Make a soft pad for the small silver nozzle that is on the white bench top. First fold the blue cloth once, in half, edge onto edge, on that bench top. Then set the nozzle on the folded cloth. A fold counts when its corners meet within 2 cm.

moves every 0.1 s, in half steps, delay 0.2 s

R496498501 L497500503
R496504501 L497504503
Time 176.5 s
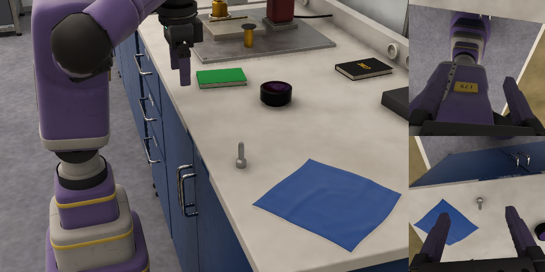C530 R487591464500600500475500597068e455559421 L476578516500600500525500403068e474557565

R499516502e499508502 L498516500e502516500
R499530502e495520505 L498532500e504530501
R498544500e499534502 L499544502e505542503
R498548500e500540500 L499546502e507544504
R496540501e502538501 L500542502499500502500e507542502
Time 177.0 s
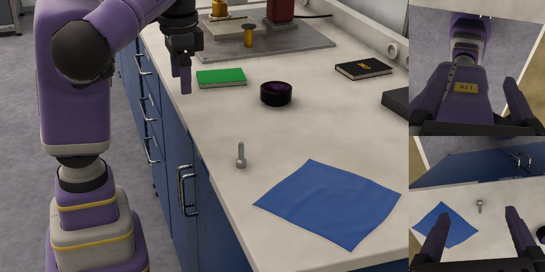C530 R487598464500600500475500597068e454564421 L477585516500600500525500403068e475562566

R496536501e502536501 L500540502e509544502
R496536501e503534503 L501540504499500502500e509544502
R496534501e503534503 L503540503e508544500
R496536501e505538503 L505542503500500502500e510546499
R496534501e504538501 L503540503499500504500e510546499
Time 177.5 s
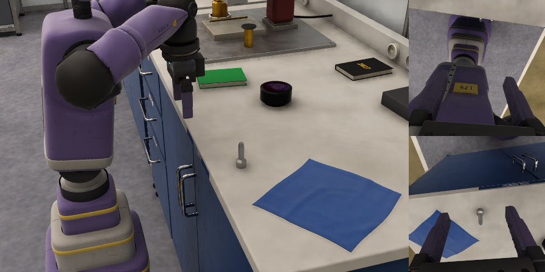C530 R487609464500600500475500597068e454574421 L478597516498600499525500403068e477574566

R496530501e501534504 L503538503e509544502
R496522501e498526507 L501526504e506536499
Re497512505 L499510502
hold
hold
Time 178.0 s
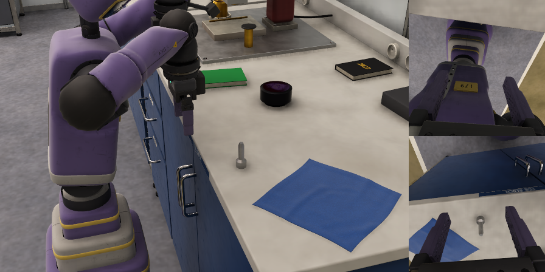C530 R487616464500600500475500597068e453582422 L479605517496600499525500403068e478583566

hold
hold
R514502498500500498488
R534504495
R556506492501500498500
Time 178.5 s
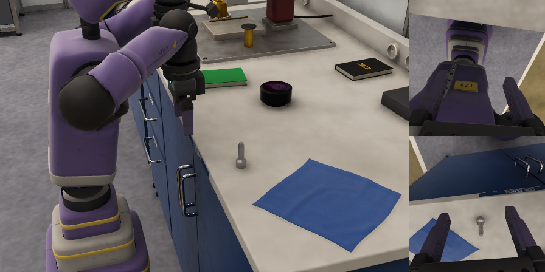C530 R489616464500600500475500597068e454582422 L479605517496600499525500403068e478583566

R574508491501500496500
R586512490500500494500
R593512491500500492500
R596512490500500492500
R596512488500500492500
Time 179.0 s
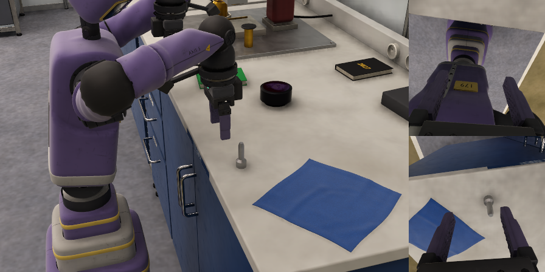C530 R510619462503600501475500597056e463577428 L479605516496600499526500403068e478583566

R596516488502500491500
R592522487502500491500
R588532488
R584540491500500494500
R575546493
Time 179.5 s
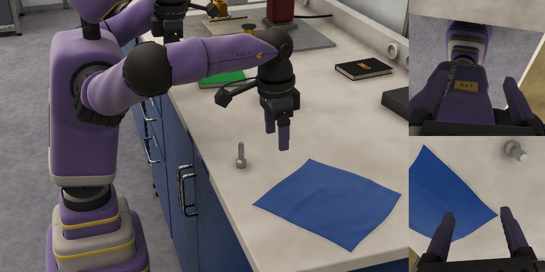C530 R536625458507600502475500597056e479576438 L479605516496600499525500403068e478583566

R563548494
R544540495
R528526497501500496500
R512512499
hold
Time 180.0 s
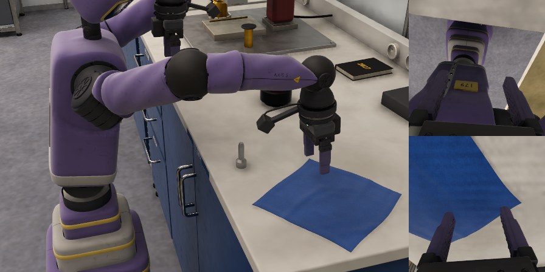C530 R552637457509600503475500597056e492583446 L479605517496600499525500403068e478583566

hold
hold
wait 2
R493496504
R491496504
hold
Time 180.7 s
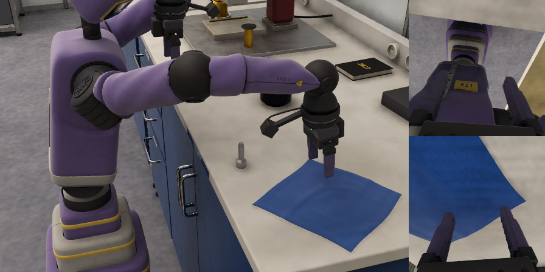C530 R552637457510599503475500597056e492583447 L479605516496600499525500403068e478583566

hold
R498510500497500505500
R498522499496500509500
R498526499498500509500
R496524499498500509500
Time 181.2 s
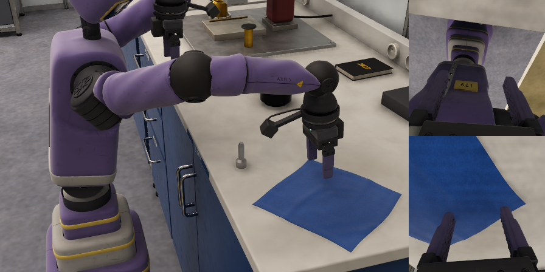C530 R552640457506600501475500597056e493585448 L479605517496600499525500403068e478583566

R496518499
R496512501
R494506501
hold
hold
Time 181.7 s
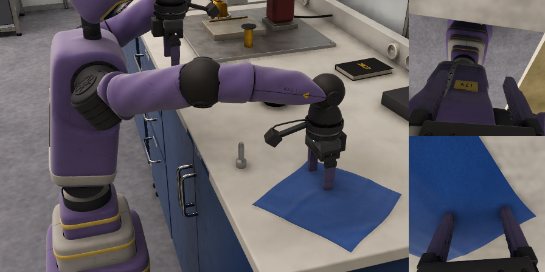C530 R552644456502600500475500597056e495587450 L479605517496600499525500403068e478583566

hold
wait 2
R493502506498498500500
R492502517498494500500
R491502529500488500500
R490502542500482500500
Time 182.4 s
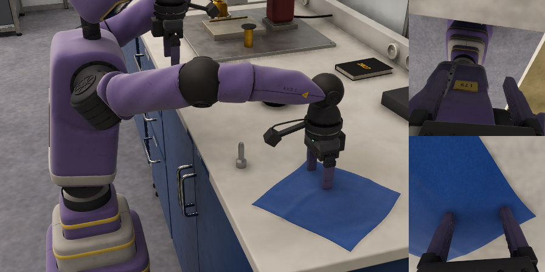C530 R552644458502600500473500596056e495587450 L479605516496600499525500403068e478583566

R488502551500476500500
R484502560500472500500
R479502565500470500500
R478502566500468500500
R475502564501466498500
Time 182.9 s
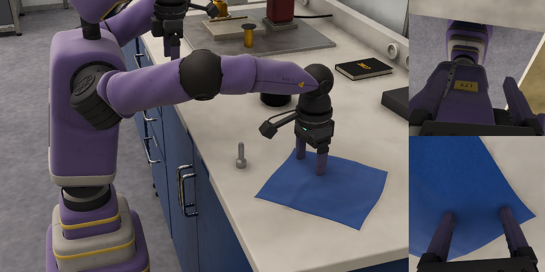C530 R549644472502600501452500588056e496584453 L479605517496600499526500403068e478583566

R473502565501466498500
R471502563503466497500
R471502563503464497500
R468502560505464495500
R465502558507466494500
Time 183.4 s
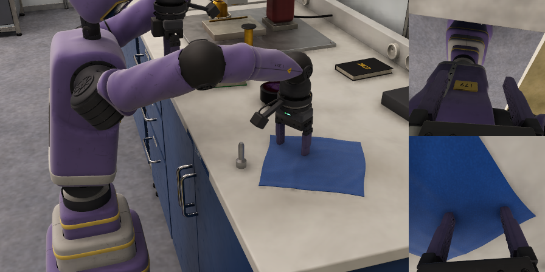C530 R542644489503600503426500568056e496581456 L479605517496600499525500403068e478583566

R466502554509468496500
R467502550509470496500
R471502540507474496500
R474502534507478496500
R478502528507482496500
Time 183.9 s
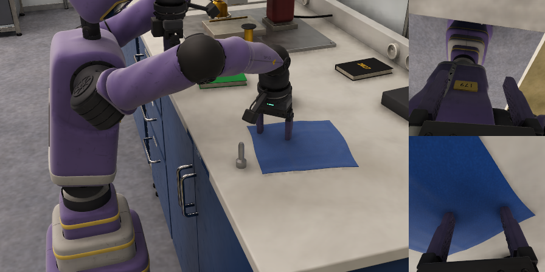C530 R534644502506599511410500544056e495580457 L479605517496600499525500403068e478583566

R485502520506488499500
R491502513504492499500
R493502506
hold
hold
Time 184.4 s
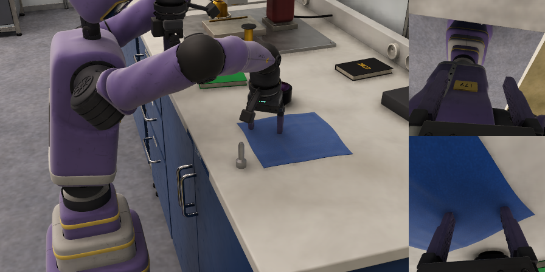C530 R531644506506599516406500535056e495580457 L479605516496600499525500403068e478583566

R496488501 L504502501500506500500
R496472499500500500490e502508493 L513508503500514500468e501504504
R496460493500498500480e500512485 L524514504500522500500e500502508
R497458486498496500500e498508484 L532516504500530498500e500504506
R499470482498492499500 L530514503500534498500e499500504
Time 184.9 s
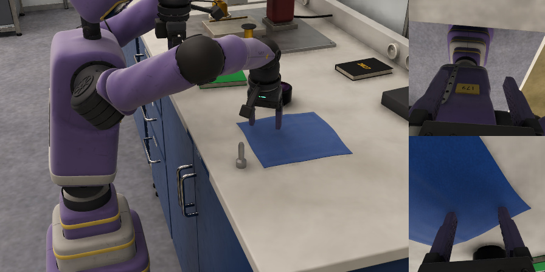C530 R531639505506599516406500534036e494580454 L483607517495600499516500401057e478583567

R501484479496488499500 L521512503498534499500e499500504
R500490475494486501500 L521510503498534499500e499500504
R499494471496484501500 L521510503500536498500e500500500
R498498469496484499500 L523512502500536498500e500498498
R496500470494484500500 L525512502500534498500e500498498
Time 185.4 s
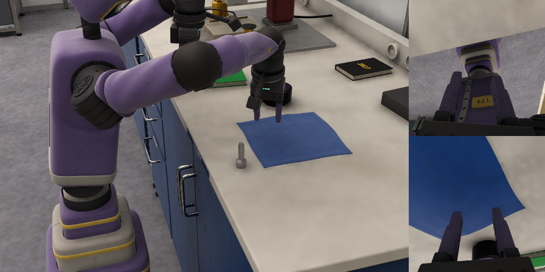C530 R532634499504599514403501523036e493581450 L491611517496600500482499402036e478583567

R496500470494486501500 L526512504500534498500e500498498
R496498470496486501500 L525512502500536498500e500498494
R498498468496484499500 L525512502500536498500e500498494
R498498468494484500500 L523512502500534498500e500500494
R499498471494484500500 L524514504500534498500e504506493
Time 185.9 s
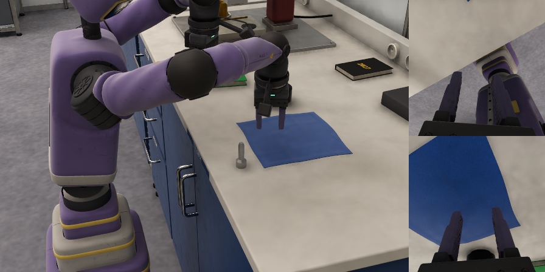C530 R532634490502600510400501508036e491582446 L499615518497600501450499413036e478582566

R499498473496486499500 L526514504500534498500
R499500473496486501500 L525514502498534499500
R499500471494484501500 L523516502498536499500
R499498471494484500500 L524518504499536496500
R499498471496484499500 L524522504499534496500
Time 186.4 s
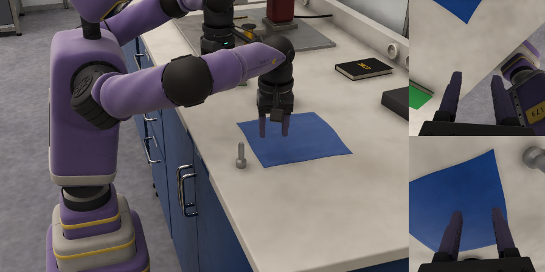C530 R533635482500600506400501493036e489584442 L506619518498600500425498434036e479585565

R500498467496486501500 L532530502500534498500
R502498460496488501500 L540538502500534498500
R500498459496488499500 L538542503500532498500
R499498465496488499500 L532540504500530498500
R498498476496490499500 L522532505500524498500
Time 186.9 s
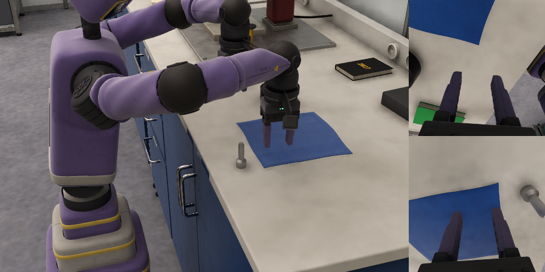C530 R534634471500600502402500480036e487585438 L517628519499600500407499462036e482591562

R496498484496494501500 L514522505500516498500
R496496493498498500500
R496498499 L499502502
hold
hold
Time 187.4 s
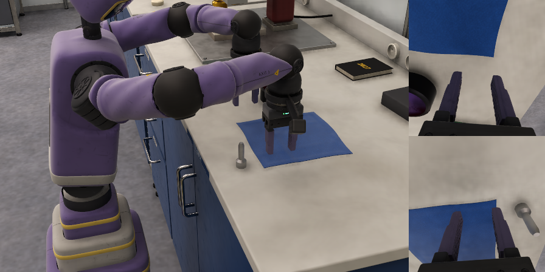C530 R534634467500600500403500475036e486586437 L521634519500600500403500474036e483595561

hold
hold
L494498501
L492496502
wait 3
R492508510 L498512492500502500500
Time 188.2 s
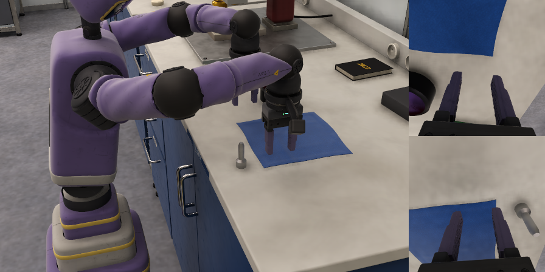C530 R534634467500600500403500475036e486586437 L520633519500600500403500474036e483595561

R488518518 L500524484
R485526520 L503530479
R485528520 L505534478
R487528516 L500532485
R492524508 L497526497
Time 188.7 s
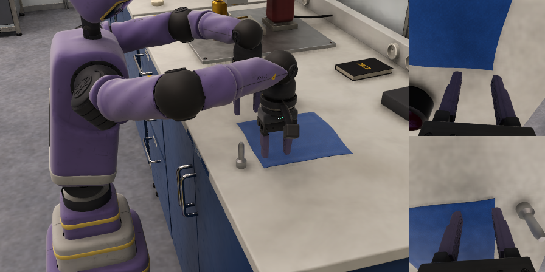C530 R532639471500600500403500475036e486587437 L521639515500600500403500475036e484597558

R495518503 L496518501
R496510501 L497512503
R498504500
hold
L497502503
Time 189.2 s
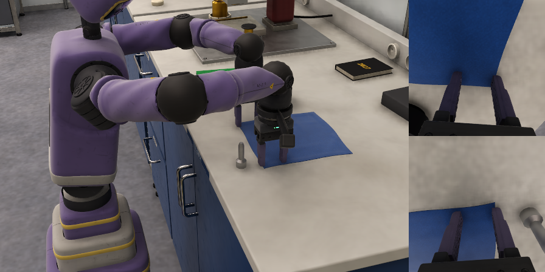C530 R531644472500600500403500475036e487588437 L522644514500600500403500475036e484601556

hold
R498500500500500500495 L497502503500500500495
R499500502 L499502502
R500500502500500500495 L501502504
R503500503 L501502504500500500495
R503500503500500500495 L500504502
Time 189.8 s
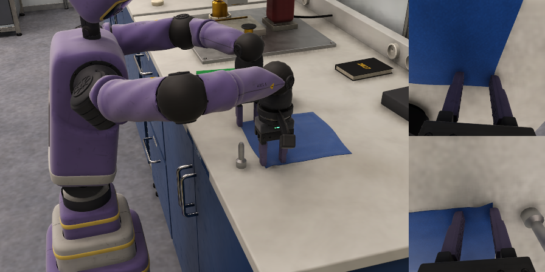C530 R532644472500600500403500475027e488588438 L522644514500600500403500475031e484601556

R502500501 L500504502500500500495
R502500501500500498495 L503504503
R502500501 L503504503500500500495
R502498501500498500495
L499504502500500500495
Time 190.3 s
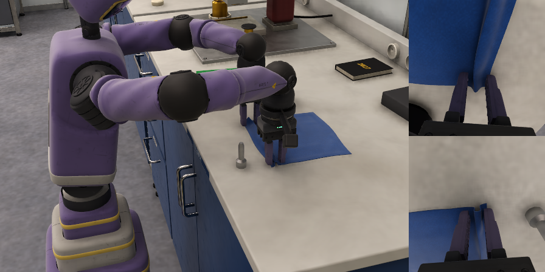C530 R533644473500600500403500475017e488588439 L524644514500600500403500475016e484601555

R498500500500500500497
L497504503500500500497
R496500501500500500497
L497504503500500500497
hold
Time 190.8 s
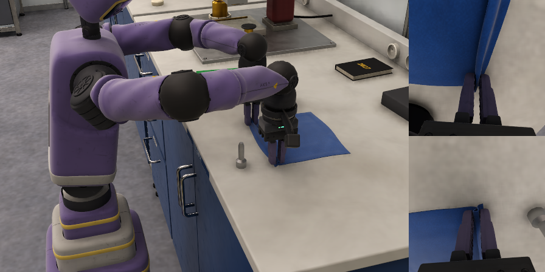C530 R533644473500600501403500475006e489588439 L524644514500600500403500475006e484601555

hold
R496482499498498500500 L488484501500496498500e499484502
R493460498498492500500 L481462497498490499500e496474507
R489436499500486498500 L469434491495486497500
R485418498500484500500 L460416488495484497500
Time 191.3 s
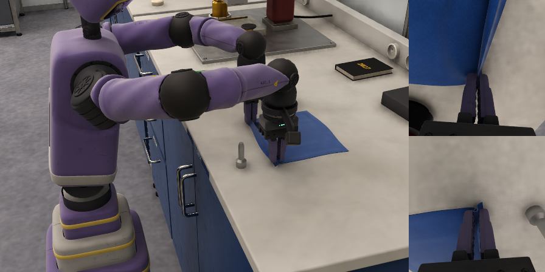C530 R533642472500600500404500473006e488588439 L523642514500600500404500473003e484599555

R484410496500482500500 L453408487495480497500
R484410496498478500500 L451406488495478497500
R484408496498478500500 L451406486495478497500
R487408497500478500500 L453410485493478498500
R492414500500478500500 L458416488493478498500e476448488
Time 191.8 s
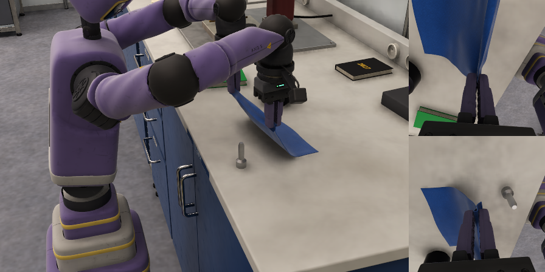C530 R530617471500600500411500455006e484579439 L511616509505600495411502455002e480585558

R501426504498482500500 L472430495495480497500e472448489
R523468517500490498500 L503470514498488499500e489478497
R543512530501496496500 L533512531500496502500e507510504
R550544535502498493500 L547542538503498503500e516528506
R548558533506500490500 L544554534505500505500e516534504
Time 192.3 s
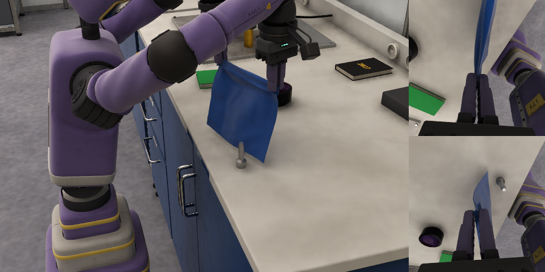C530 R534604474501600501418501443006e487574448 L509605510507599493418502443002e476577557

R543560530507502488500 L539558531505500505500
R541560531507502486500 L541562531505500505500
R541560533509500485500 L544564534505500505500
R541560531507500488500 L542562535505500503500
R529560524 L529560526505500503500
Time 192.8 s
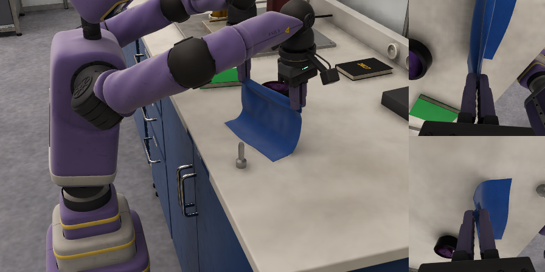C530 R546619482510599506418512444006e492579451 L521619518503600496418500443002e480584558

R512560514498500500500 L512558515505500503500
R491548496492500510500 L489548499
R473536484487500516500 L469536485
R466524482489500515500 L465526484
R471516485493500512500 L472518489
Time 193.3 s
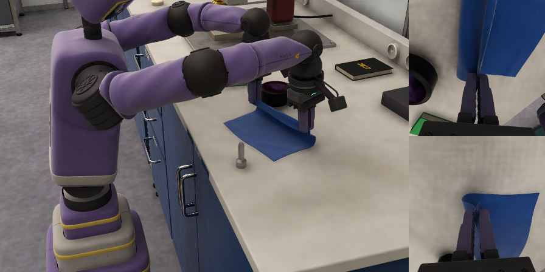C530 R550634485508600505418509444006e496585454 L525634521500600500418500443002e483593558

R482508492496500507500 L482508494e500498498
R491502498 L492502500e500496494
hold
hold
R480504495498504500500 L484502500500504500500
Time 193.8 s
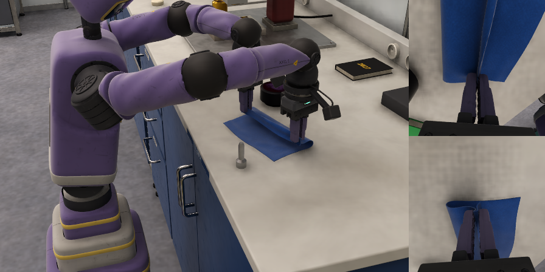C530 R545637482500600500418500443006e496586453 L521638518500600500418500443002e483594560

R465506490498508500500 L470506497500508500500
R453506485500510500500 L462506495500510500500
R448506484500510500500 L460508496500510502500
R462510489500508500500 L471512499500506502500
R480514495 L484516502500504500500
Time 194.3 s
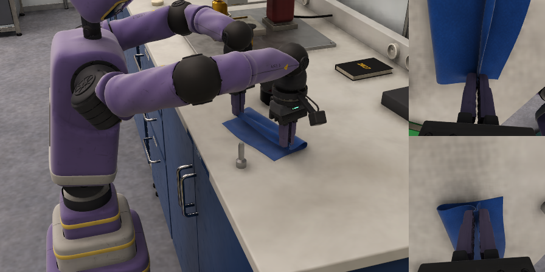C530 R537639479500600500414500449006e492585445 L514639517500600500414500449002e483594564

R494514500 L495514505
R500512502 L501512506
R505510503 L504510507
R505508503 L502508508
L500506506
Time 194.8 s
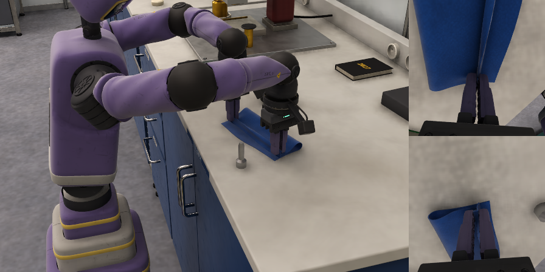C530 R535643479500600500413500450006e492586444 L514643517500600500413500450003e483596565

hold
R498498500 L497500503
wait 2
R498504500 L499502502
R496508501 L499504502
hold
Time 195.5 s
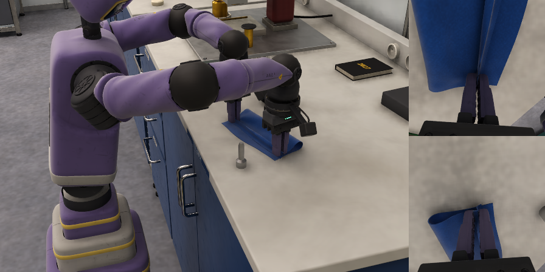C530 R536643479500600500413500450006e492586445 L514644517500600499413500450003e483597565

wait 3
L499504502
hold
R498504500500502500513 L497504503502500501516
R496504499 L496504501
R493504498500500500532 L494504501500500500531
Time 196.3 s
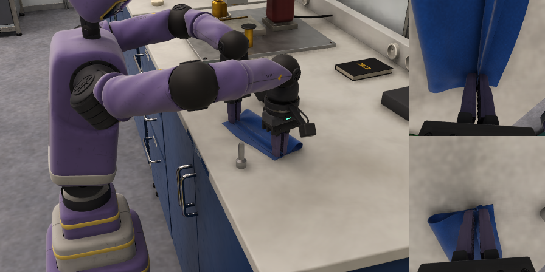C530 R536644479500600500413500451006e492587445 L514644517500600500413500450007e483597564

L494504500
R496504499
R496504499
L496504501
hold
hold
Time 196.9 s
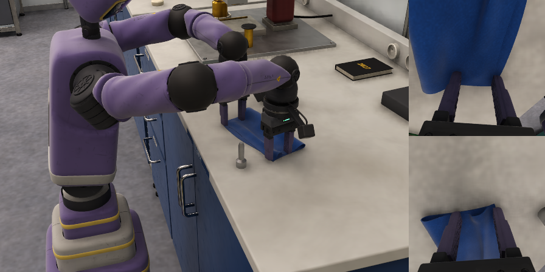C530 R535644479500600500413500451038e492587444 L513644517500600500413500450037e483597564

R496486499 L498482500
R494464500 L497458505
R492436500 L487434516
R484418496500500500510 L473418532
R464420480505500503500 L458424554e476458550
R445432464510500508500 L448440573
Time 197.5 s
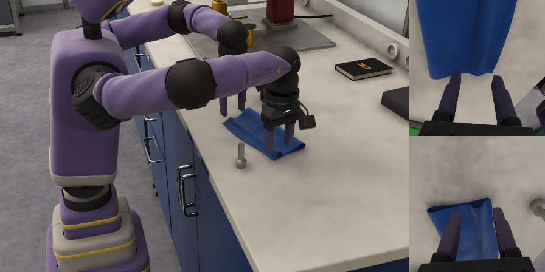C530 R535637478500600500413500451038e490584443 L513636518500600500413500450038e482593565

R433458455513498509500 L444452580
R431486456513498509500 L448464577
R446506466510500506500 L458476560
R465516478505500505500 L469486541
R483512490 L483494523
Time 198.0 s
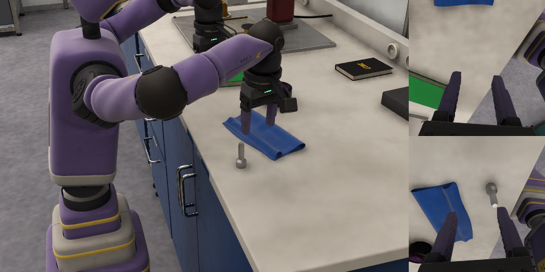C530 R520623468495599510413501450048e477587429 L498620538501600500413500450038e470585586

hold
hold
hold
R492506510
R489516521
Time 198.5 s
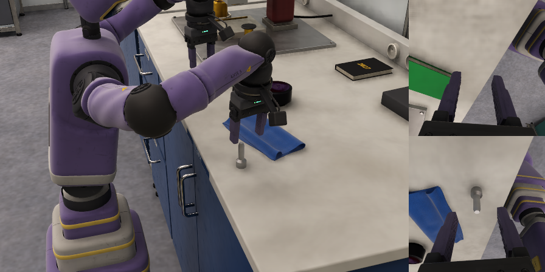C530 R517625466493599512413500450048e476589427 L496619541500600500413500450038e469585588

R487530528e511510503
R485538529
R488540519
R494538510
R497530503
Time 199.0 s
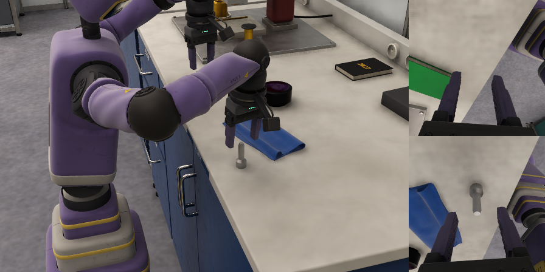C530 R515631471493599511413499450048e477591428 L496619541500600500413500450038e469585588

R496522501
R496512501
hold
hold
R498496500500502500460
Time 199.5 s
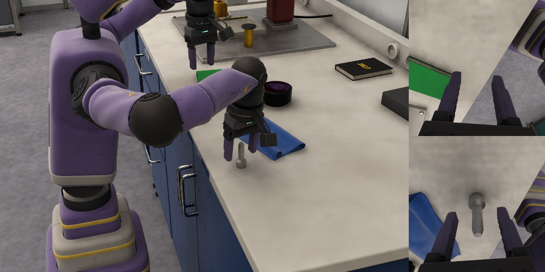C530 R515639472493599512413499450048e477593427 L496619541500600500413500450038e469585588

R498498500500502500460
R496498501500500498460
R496498501500500498472
hold
hold
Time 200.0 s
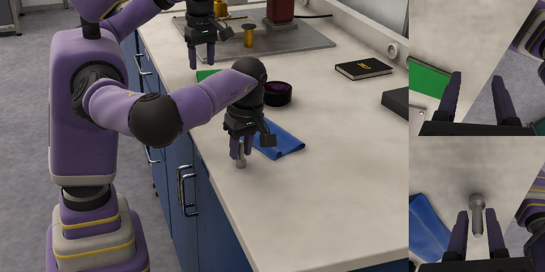C530 R514639472493599512413500451011e477593427 L496619541500600500413500450038e469585588

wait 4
R498498500
hold
hold
R497480503
R499458504
R504436516
R512426532
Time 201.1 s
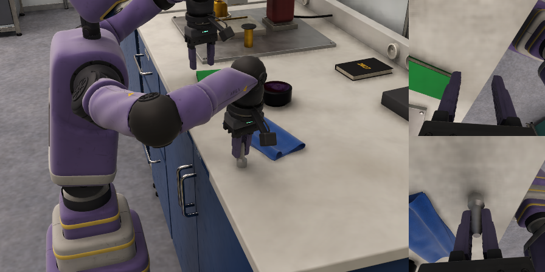C530 R515637472493599512413500451011e477592427 L496619541500600500413500450038e469585588

R529448557
R541478578502498500500
R546494589
R546502589
R541512580
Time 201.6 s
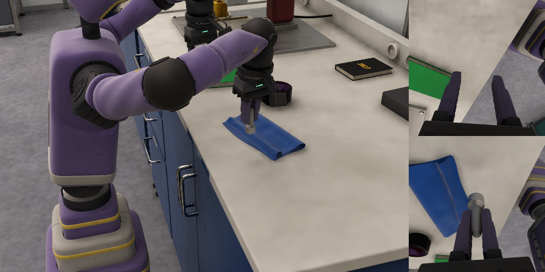C530 R521624484493599511413499450011e484581438 L496619541500600500413500450038e469585588

R531526564
R518542539
R506552517
R501546504
R498534500
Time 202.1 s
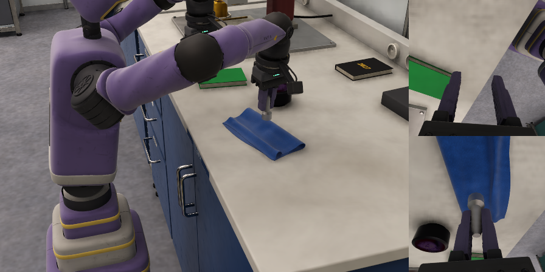C530 R531631503493599512413500450011e495580456 L496619542500600500413500450038e469585588

R498522499
R498512499
R496506501
hold
hold
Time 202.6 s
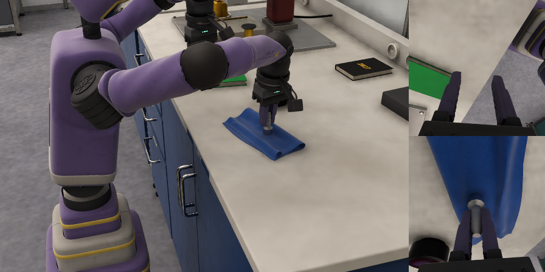C530 R531638503493599512413500450011e496583456 L496619541500600500413500450038e469585588

hold
R496498499500500500533
hold
hold
R498498500
hold
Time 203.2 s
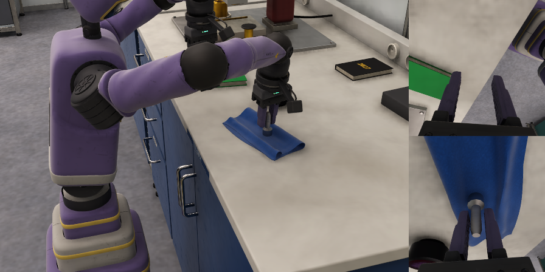C530 R531638503493599512413500450032e496583456 L496619541500600500413500450038e469585588

hold
R496492501
R496476501
R498456499
R500436498
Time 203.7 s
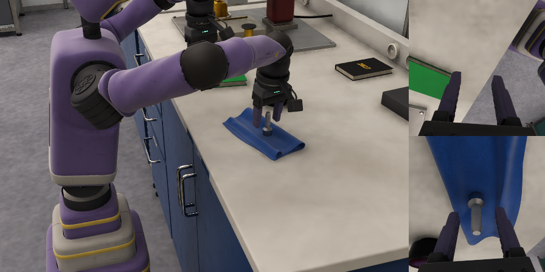C530 R531636503493599512413500450044e496582456 L496619541500600500413500450038e469585588

R491424490
R480420478
R471428468
R467440461
R470454464
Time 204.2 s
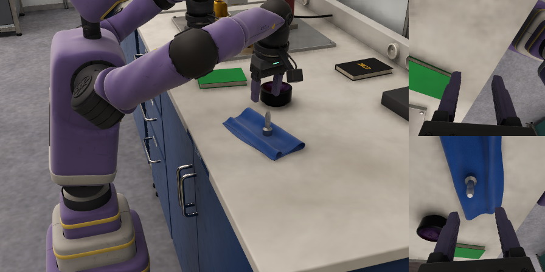C530 R529618499494599513413501450044e492576454 L496619542500600500413500450038e469585588

R477468475
R484482487
R491492496
R496498499
hold
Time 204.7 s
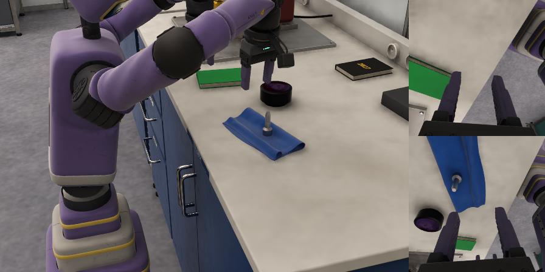C530 R524609492493599512413501450044e486573448 L496619541500600500413500450038e469585588

hold
hold
hold
hold
hold
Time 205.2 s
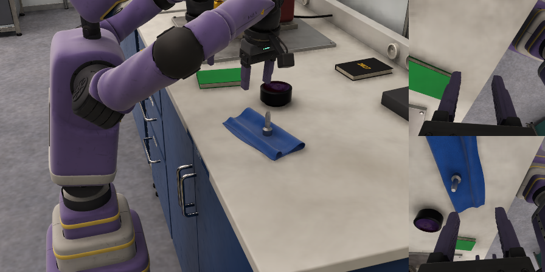C530 R524609492493599512413500450044e486573448 L496619541500600500413500450038e469585588

hold
hold
hold
hold
hold
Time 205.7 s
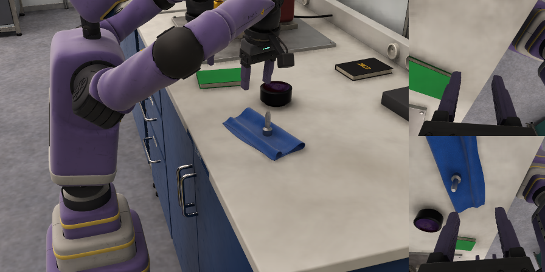C530 R524609492493599512413500450044e486573448 L496619541500600500413500450038e469585588

done
